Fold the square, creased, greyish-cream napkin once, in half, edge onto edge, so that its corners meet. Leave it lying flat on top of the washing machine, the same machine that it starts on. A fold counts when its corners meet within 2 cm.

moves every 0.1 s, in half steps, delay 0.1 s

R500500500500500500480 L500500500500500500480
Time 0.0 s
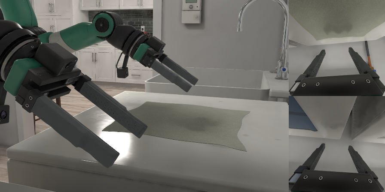C512 R497533332580554473532500595080e391510368 L529533426580554473532500595080e423510462

R494500492489500501500 L501500509508500494500
R486502478475500500500 L504502525520500484500
R479498463451498500500 L504498544540502471500
R472490452428496500500 L506492557557504456500
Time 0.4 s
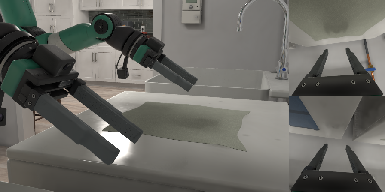C512 R495533330580552469532507594060e390511368 L529533428582552476532493594060e422511463

R471480454410490503500 L504480554571510446500
R474468466401484504500 L502468543579516443500
R481460481399480505500 L496458524584520442500
R490454499399476505500 L494452506585524445500
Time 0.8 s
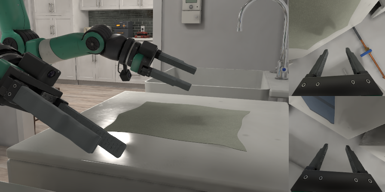C512 R491530323581534453526550583060e384512371 L530530437593534487529450582060e416512464

R499450516400472508500 L487450487585528445500
R506448532400468508500 L485446471583532444500
R510450546402468508500 L480450459582532446500
R513456553402466508500 L477456450584534447500
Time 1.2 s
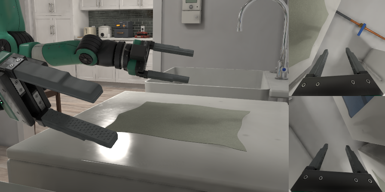C512 R491522325588511454513587547060e379513372 L528522435598512483518413545060e411513466

R511468559401466510500 L474468447585534449500
R508480558401468512500 L473480450585532449500
R506484557401470512500 L470484452585530449500
R506484557401472510500 L468484451584528447500
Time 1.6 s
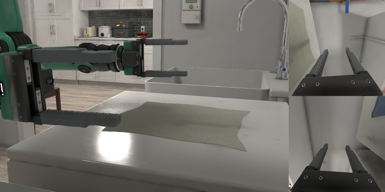C512 R493517334595496469503600496060e376514373 L524517427594496467495400499060e409514467

R506482557400472508500 L468484451584528447500
R506484557399474510500 L470484452584526447500
R506492555399476511500 L472492452586524447500
R507500553400476514500 L474500453587524450500
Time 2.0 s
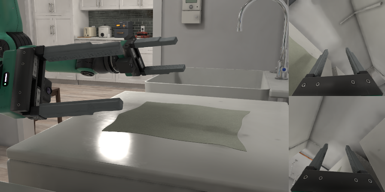C512 R494514343599489487503583445060e376514373 L520514419586489450465416458060e408514468

R507510553402476515500 L474510453589526450500
R507520553401474517500 L471518454588526452500
R505522553401472517500 L473522457588528452500
R503518546402472515500 L473520461588528452500
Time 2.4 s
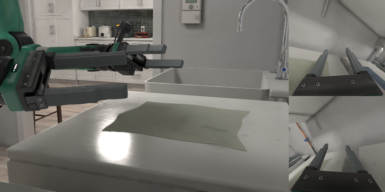C512 R495515352600495506507543410060e377514372 L515515412576495435439457433060e410514468

R500516538402472515500 L477516469588528452500
R500518532401470517500 L481518476588530454500
R497530528405466522500 L479530482588534459500
R492548529410460528500 L476548483588542467500
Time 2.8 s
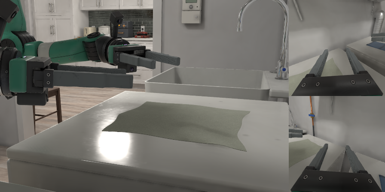C512 R495518358597510520521491403060e379513371 L511518407565511425424508436060e412513468

R485558526418452535500 L472558488588548478500
R480558521424446541500 L472558495587554488500
R476552509432442550500 L476552509585558498500
R470548494437442559500 L481546525583558510500
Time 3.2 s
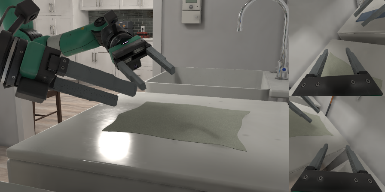C512 R493526362586540533549457424060e384512368 L507526404548540422415543470060e418512466

R462550482450444570500 L480548540580556526500
R451554477464448581500 L477552549577552541500
R447544477479456579500 L470544549565544550500
R448526484488464572500 L468526544553536548500
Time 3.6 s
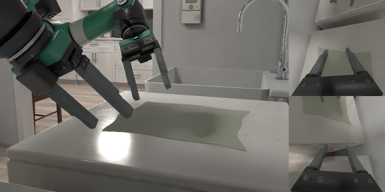C512 R487535360553575539582465455060e400506360 L504535410518575437407534515060e435505463

R459510490495476551500 L472510533536524538500
R474502495498486531500
hold
hold
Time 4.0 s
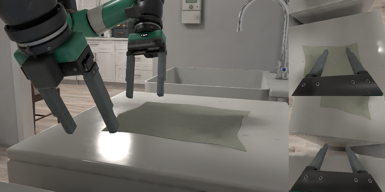C512 R481537358526587541594488468060e412497356 L500537415495587451406512531060e447497459

hold
L500500500
hold
B501504500
B504513499
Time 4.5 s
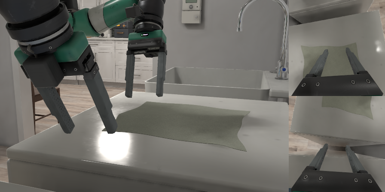C512 R481537358524588541594489468060e413496355 L500537415494588452406511532060e448496459

B508525499
B512537499
B515547498
B518554498
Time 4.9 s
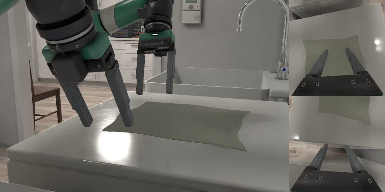C512 R488537368524588541594489468060e419496363 L508537425494588452406511532060e454496467

R501500503 B519559498
B519561497
B519559497
B518554498
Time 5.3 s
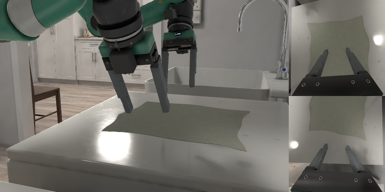C512 R504537389525588541594489467060e434496384 L524537446494588452406511533060e470496487

B515547498
B512539498
B509528499
B505515500
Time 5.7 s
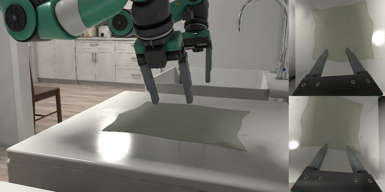C512 R516537405525588541594489466060e447496402 L536537461493588452406511533060e484496505

hold
hold
hold
hold
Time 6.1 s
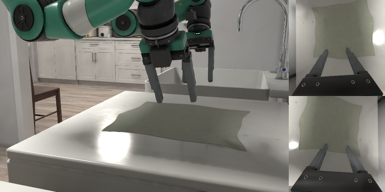C512 R517537407525588541594489467060e450496405 L537537463493588452406511533060e486496508

hold
R498528506502500505500 L499528504502500505500
R494554513504500512500 L499556510504500512500
R492578518505502517500 L499578515505502517500
R489582519505502517500 L499582516507502517500
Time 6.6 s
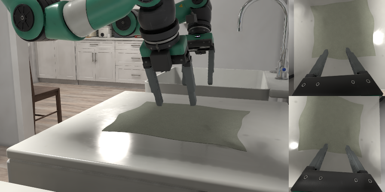C512 R517540407523588542594492466060e450496405 L537540463491588453406508533060e487496508

R491570514504502512500 L498570512
R495554507 L497554508
R499538502 L499538504
R500528500 L500528500
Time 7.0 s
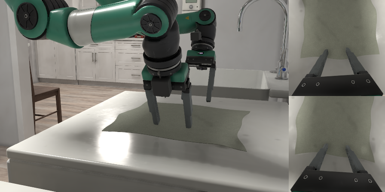C512 R516552410516588544594500465060e451495406 L537552465484588455406500535060e490493508

L500518500
hold
R500504500
hold
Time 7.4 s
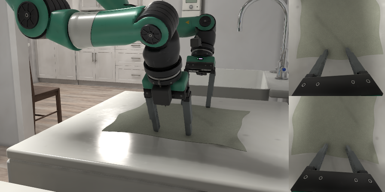C512 R516555410516588544594500465060e451495406 L537555465484588456406500534060e490493507

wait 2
R500504500500500500490 L500504500500500500490
R500504500500500500490 L502504501500500500490
R502504501500500500490 L503504499500500500490
R500504500500500500490 L503504499500500500490
R502504501500500500490 L503504499500500500490
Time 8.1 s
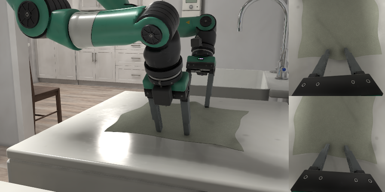C512 R516555410516588544594500465050e452494405 L538555465484588456406500535050e490492507

R503504499498500499490 L502504501502500501490
R503504499498500499490 L503504499502500501490
R501504498499500502490 L502504501502500501490
R501504498499500502490 L502504501500500500490
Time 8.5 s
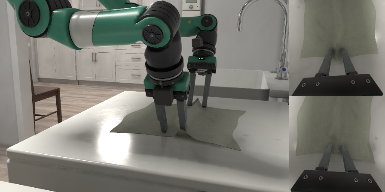C512 R517555410517588544594500465031e452494405 L538555465484588456406500535030e491491507

R501504498500500500490 L500504500500500500490
R501504498498500499490 L500504500500500500490
R500504500498500499493 L497504501502500501494
R498504499500500500493 L497504501502500501495
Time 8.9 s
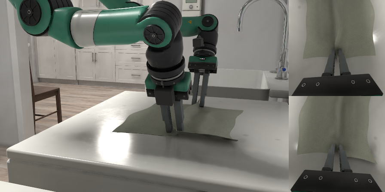C512 R517555410516588544594500465013e453493405 L539555465484588455406500535011e492491507

hold
hold
hold
R498506499497500501500
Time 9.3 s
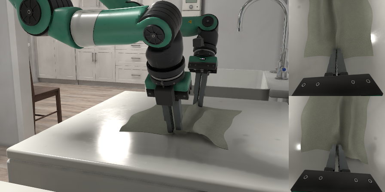C512 R517555410516588545594500466006e453493405 L539555465484588456406500535003e492491507

hold
hold
hold
R495492502497500497500 L495490502499500496500
R493474502496500492500 L495474502497500490500
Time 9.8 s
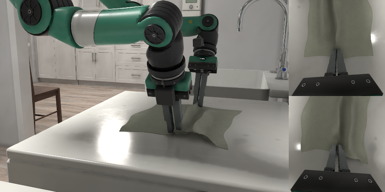C512 R517555410516588544594500466006e453493405 L539555465484588456406500535003e492491507

R500446500493500485490 L502446501495500483500
R514422496493500478500 L514420496493500478500
R529400491491500471500 L527398490490500473500
R537386485490500467500 L536386487488500468500
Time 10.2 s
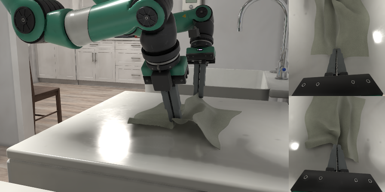C512 R518547409524588541594491466002e449497407 L539547465492588453407510534003e488495508

R544380483489500464500 L544380483486500466500
R548382483487500464500 L548382483486500466500
R548392483486500466500 L548392483486500466500
R544404483488500468500 L544406483488500468500
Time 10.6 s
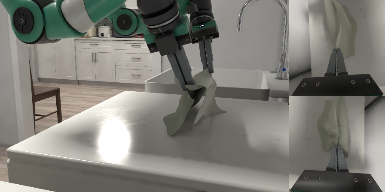C512 R525528407540585535590471467002e449497407 L546528462508585447410529533003e487496508

R534424486490500473500 L534426486488500473500
R527444490493500478500 L527444490491500478500
R517466493494500485500 L517466495
hold
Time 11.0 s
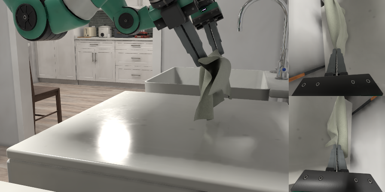C512 R530517405552580531585457469002e450496406 L552517460520580443415543531003e488495508

R503492499
L500498500
hold
hold
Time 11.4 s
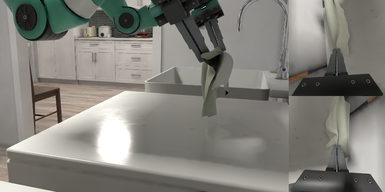C512 R531515405554579530584455469002e450496406 L552515460521579442416545531003e488494508

hold
hold
R501502498
hold
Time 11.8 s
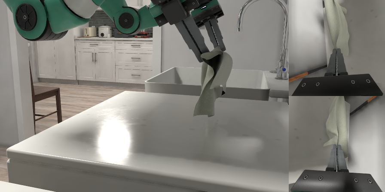C512 R531515405553579530584455469002e450496406 L552515460521579442416545531003e488494508

hold
hold
hold
hold
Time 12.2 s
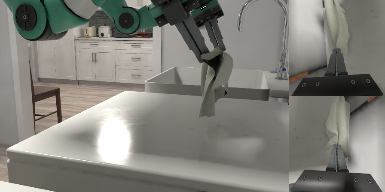C512 R531515404553579530584455469002e450496406 L552515460521579442416545531003e488494508

hold
hold
hold
hold
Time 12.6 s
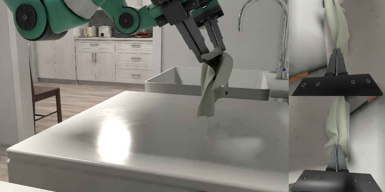C512 R531515404553579530584455469002e450496406 L552515460521579442416545531003e488494508

hold
R498502499501500498500 L499502502501500498500
R490510503498500493500 L492510504498500493500
R478522507496500488500 L480522508496500488500
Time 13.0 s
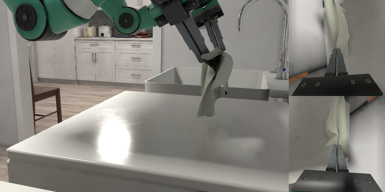C512 R531515404554579530584455469002e450496406 L552515460522579442416546531003e488494508

R459542515493500483500 L461542516493500483500
R440560520492500480500 L442560522492500480500
R423574526491500478500 L423574528491500478500
R411580531491500476500 L413580531491500476500
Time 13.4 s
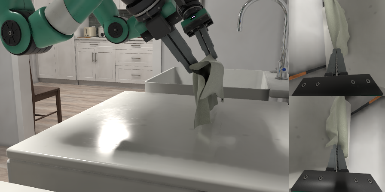C512 R524522407561575528579446471002e441503409 L546522462528574439421554529003e479502511

R406584533491500476500 L406584533491500476500
R403586534491500476500 L405586535491500476500
R405584535493500478500 L405584535493500478500
R408580534492500480500 L408580534492500480500
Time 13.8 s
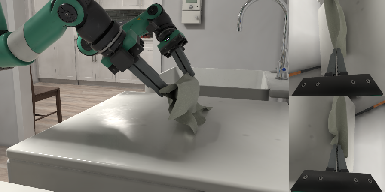C512 R510536412570567525572435474002e419513419 L531536468537567436429565526003e456512517

R414572529492502480500 L415572532494498481500
R421564528493502483500 L423564528493498483495
R433552523494502485500 L432552525494498485500
R445540519495500490500 L444540521497500490500
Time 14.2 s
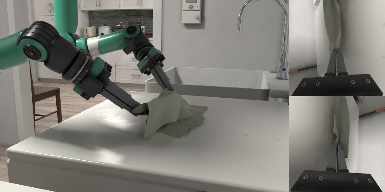C512 R496547417576561522564427477002e398514430 L518547472544560434436573523003e433514520

R459526513 L461528516498500493500
R473516510499500497500 L473516510
R485508506 L485508506
hold
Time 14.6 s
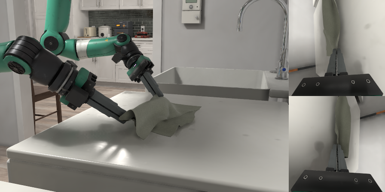C512 R490551419579558521562425478002e389512435 L512551475547558433439576522002e423513521

L497502501
hold
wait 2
R498500499500500500515 L497498501500500500515
R496498501500500500527 L495498502500500500527
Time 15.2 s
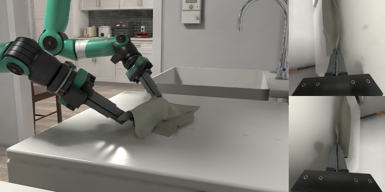C512 R490552419579558521562425478002e388512435 L511552475547558433439576522002e422513521

R490494503 L492494504501500503500
R487488506501500504517 L488490504502500505519
R480476510505500510500 L481474506505500510500
R476460513507500517514 L474460508507500517513
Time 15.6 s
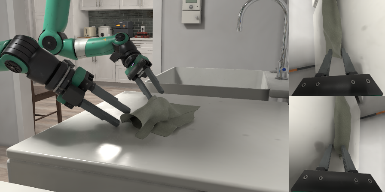C512 R488550420578559521563425477030e387512436 L510550476546559433437575523031e422512521

R487444513512500527500 L485444506509500529500
R507436509515500537537 L504438499512500538537
R546446501517500544500 L540446488517500544500
R578462495515500548500 L569462477518500546500
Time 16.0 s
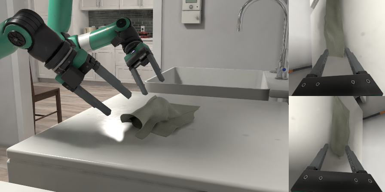C512 R487542422568568526573437473065e390513434 L508542476536568436427563527065e426513521

R606486492516500550500 L596486468519500549500
R622504491517500548500 L610504462517500548500
R622518491516500546500 L611518460517500544500
R613522491513500541500 L604522462516500539500
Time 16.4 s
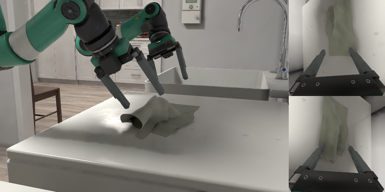C512 R503541421549581532586461468080e417513421 L523541471516581444414539532080e454513517

R590520491510500533500 L583520469512500532500
R567516491509500524500 L561514477510500525500
R538510494506500515500 L536510487
hold
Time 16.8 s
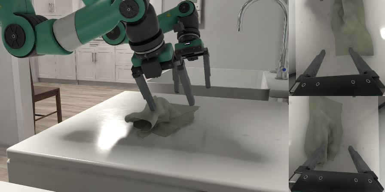C512 R517544419533586538592479467080e440504414 L535544466501586449408521534080e477503512

R507502498
hold
hold
hold
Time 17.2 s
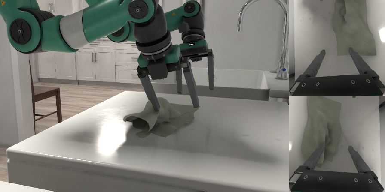C512 R519544419532587539592481467080e444502413 L537544466500587450408519534080e481501510

R490496480499500502500 L494500475501500504468
R479492457501500504500 L487500445504500508460
R461488429502500507500 L484504412505500510460
R445488415503500510500 L481508390504500512460
R433494420505500510500 L482512382504500512460
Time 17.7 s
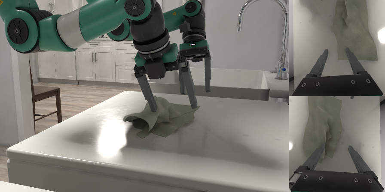C512 R516543414530587539593483466080e443502410 L536544459497587451407516534052e482499507

R435500431505500510500 L482514388502500511463
R452504456503500510500 L487510421
R472502478 L492506457
hold
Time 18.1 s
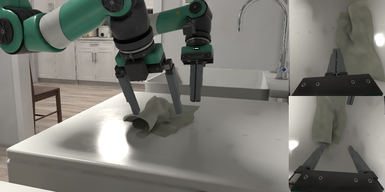C512 R506543402526588541593488466080e440502405 L533546442491588453407509535000e485494498

L500500494500498500500
hold
hold
hold
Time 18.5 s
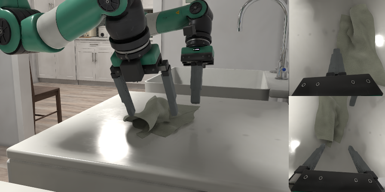C512 R505543401524588541593490466080e440502405 L533547440491588453406509534000e485493496

R496508501502500501460 L497502490501500503500
R490514503501500503460 L493506478
R485524506502500505460 L490512467502500505500
R482528509502500507500 L490518463502500505500
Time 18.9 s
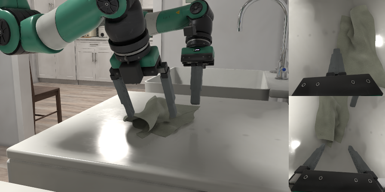C512 R504544401524588541594491466072e440502405 L532547438490588453406508534000e486493495

R482534509502500507460 L491522465502500505500
R484536509502500505460 L491524471502500505500
R487534508502500505464 L494526481
R490532509502500505500 L495526490
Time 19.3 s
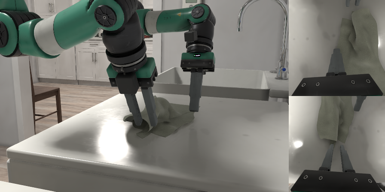C512 R501549403521588543594494466014e438503406 L531551433488588455406504534000e487489492

R495528509501500504500 L498524495
R501524511 L501522498
R502522511 L500518500
R505518510 L502512501
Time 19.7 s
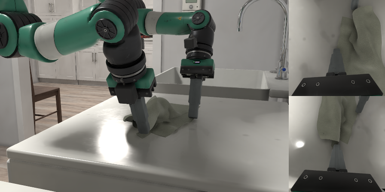C512 R501554404519588543594497466000e438504407 L530554432487588455406504534000e488487490

R508512507 L500508500
R512506502
R515504499
R520504498
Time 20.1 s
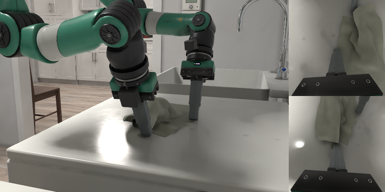C512 R502555405519588543594497466000e438504407 L530555432487588455406504534000e489487490

R522504497
R524504498
R526504498
R526504498
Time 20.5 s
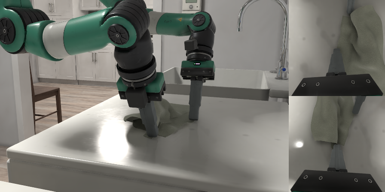C512 R506555405519588543594497466000e441502406 L530555432487588455406504534000e489487490

R528504499
R526504498
R523504500
R522504499
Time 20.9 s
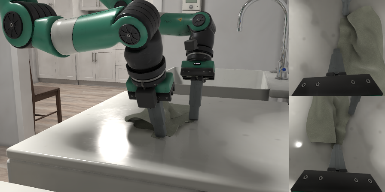C512 R510555404519588543594497466000e445499405 L531555432487588455406504534000e489487490

R517504500
R515502501 L499502502
R508496501 L499494502
R504488499498500499540 L500482506500500500540
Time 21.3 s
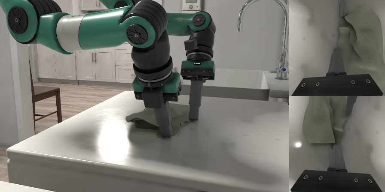C512 R512555404519588543594497466000e448497404 L531555432487588455406504534000e489487490

R502472501498500495500 L505466527498500495500
R503458503496500488540 L508452556495500490540
R508450513495500483540 L512450589493500483540
R514448526494500481540 L516452613494500481540
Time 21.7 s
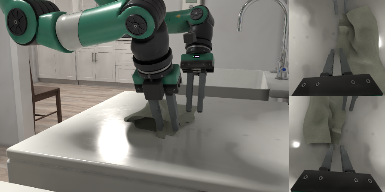C512 R513551404522588542594493466029e447498404 L532550436490588453406508534023e486491493

R519452538494500481540 L518464625494500481540
R521464543495500483530 L519474623494502485535
R515478535 L512486589497502490500
L508494551
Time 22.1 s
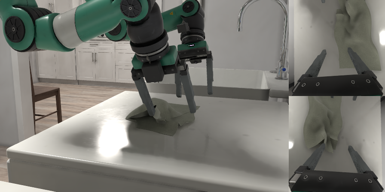C512 R516544410530587539593483466080e444501408 L534544455499587450407518533079e480500504

hold
R501498503
hold
hold
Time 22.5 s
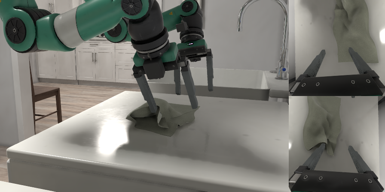C512 R517543412532587538592481466080e443502410 L535544459500587450408519534080e480501508

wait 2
R494504481
R488506462501500503500
R482504441502500505500
R482500430502500507500
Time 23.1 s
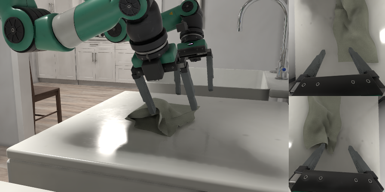C512 R516543409531587539592482466080e443501409 L535544459500587450408519534080e480501508

R482494435
R485490450
R492490470
hold
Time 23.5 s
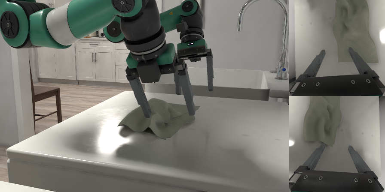C512 R513542399529587540593484466080e444499403 L535544459500587450408519534080e480501508

hold
hold
hold
R519500532501500503460 L498504499502500505460
R537502566502500507460 L494510498504500512460
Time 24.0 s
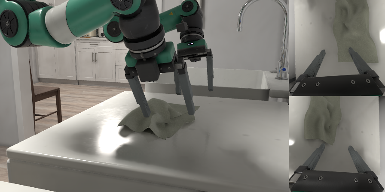C512 R513542398529587539593485466080e444499402 L535544459500587450408519534080e480501508

R555510597503500510460 L491516497506500515460
R563516613504500512460 L487524495507500517460
R562526619504500512460 L486528493507500517460
R562530621505500510460 L487532494507500517464
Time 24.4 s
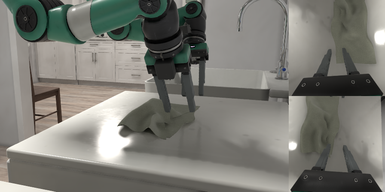C512 R521544412524588541594490466034e450496407 L533546459493588453407511534029e482499506

R556538614503500510473 L489534496505500517500
R546544605504500508500 L492534497504500514500
R534546579 L496532501503500510500
R522544554 L498526499
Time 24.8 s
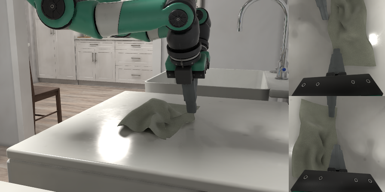C512 R530550430519588543594496466000e459490414 L532552458485588455406501535000e485497505

R510536531 L498520499
R506528515 L500514500
R502518507 L501508504
L503504510
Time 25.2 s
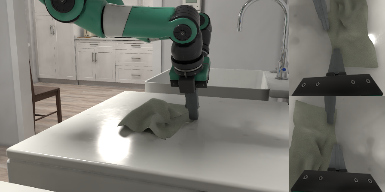C512 R532555435518588543594497466000e462487417 L532555458484588456406500535000e486496504

L504502514
L502502518
L504502520
L504502520
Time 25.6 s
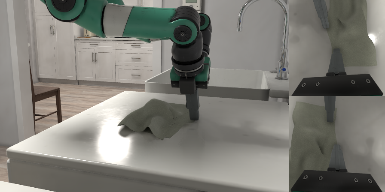C512 R532555435519588543594497466000e463487417 L532555460484588456406500535000e486496505

L505502523
L505502523
L505502521
L504502518
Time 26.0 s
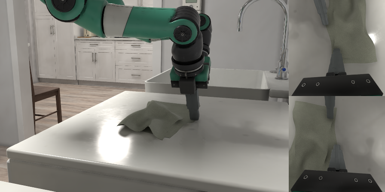C512 R532555435519588543594497466000e463487417 L533555463484588455406500535000e486496507

L502502518
L501502515
R498496499 L501496511
R495484496498500499524 L500486506501500498524
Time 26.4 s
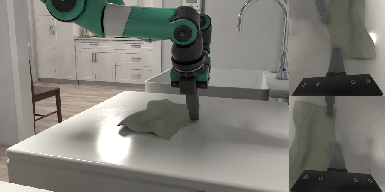C512 R532555435519588543594497466000e463487417 L534555465484588456406500535000e486496508

R488464485498500495500 L501472503498500493500
R480446468496500488540 L506458500494500485540
R462440445495500483540 L508450501493500478540
R447442427492500480540 L513448500491500476540
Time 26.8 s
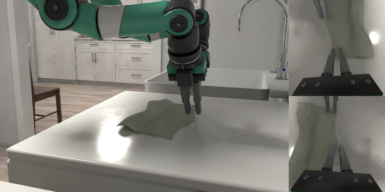C512 R530550433522588542594493466021e459491417 L534551466488588454406505534020e485497509

R440454416493500483540 L513456500491500478540
R443468419494500485537 L511468499493500483538
R461482442497500490500
R478492467 L504492499498500495500
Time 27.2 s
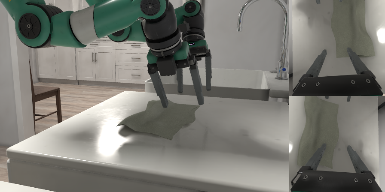C512 R522542420531587539592482466078e448500413 L536544466498587451408517534078e481501510

hold
hold
hold
hold
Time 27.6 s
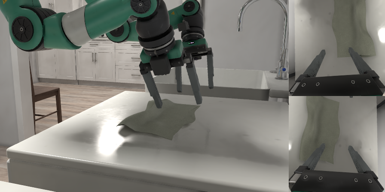C512 R520542418532587538592481466080e445501412 L537543466500587450408519534080e480501510

R488486492497500490500 L494484513497500490500
R473470486492500480500 L486466527493500478500
R454452480488500468500 L479448543488500466500
R445442477486500461500 L473436552486500461500
R446442479486500461500 L473436552486500461500
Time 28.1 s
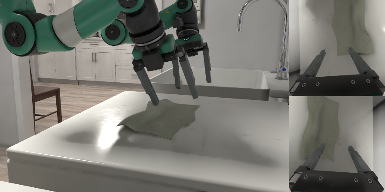C512 R517538416539585535590472467080e440504413 L535539469507585448410528533080e475504513

R453450482488500466500 L476444545488500468500
R470466488491500478500 L484462528491500478500
L491480514
R494492498
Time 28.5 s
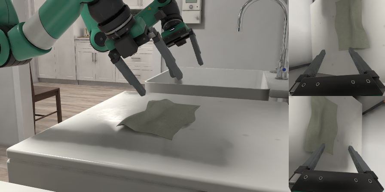C512 R509530413555578530583454469080e428510415 L531530477523578442417546530080e465509518

hold
hold
hold
hold
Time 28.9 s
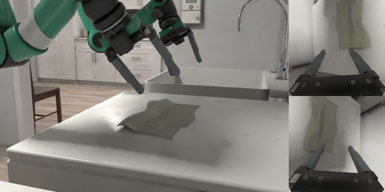C512 R508529412556578529582452470080e427510416 L531529477524577441418549530080e464510518

hold
hold
hold
hold
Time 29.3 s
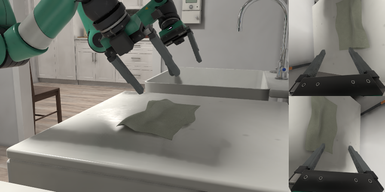C512 R508529412556578529582452470080e427510416 L531529477524577441418549530080e464510518

hold
hold
hold
hold
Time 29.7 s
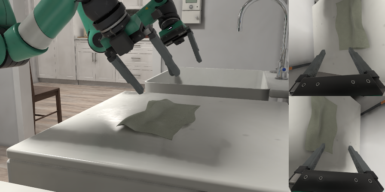C512 R508529412556578529582452470080e427510416 L531529477524577441418549530080e464510518

done
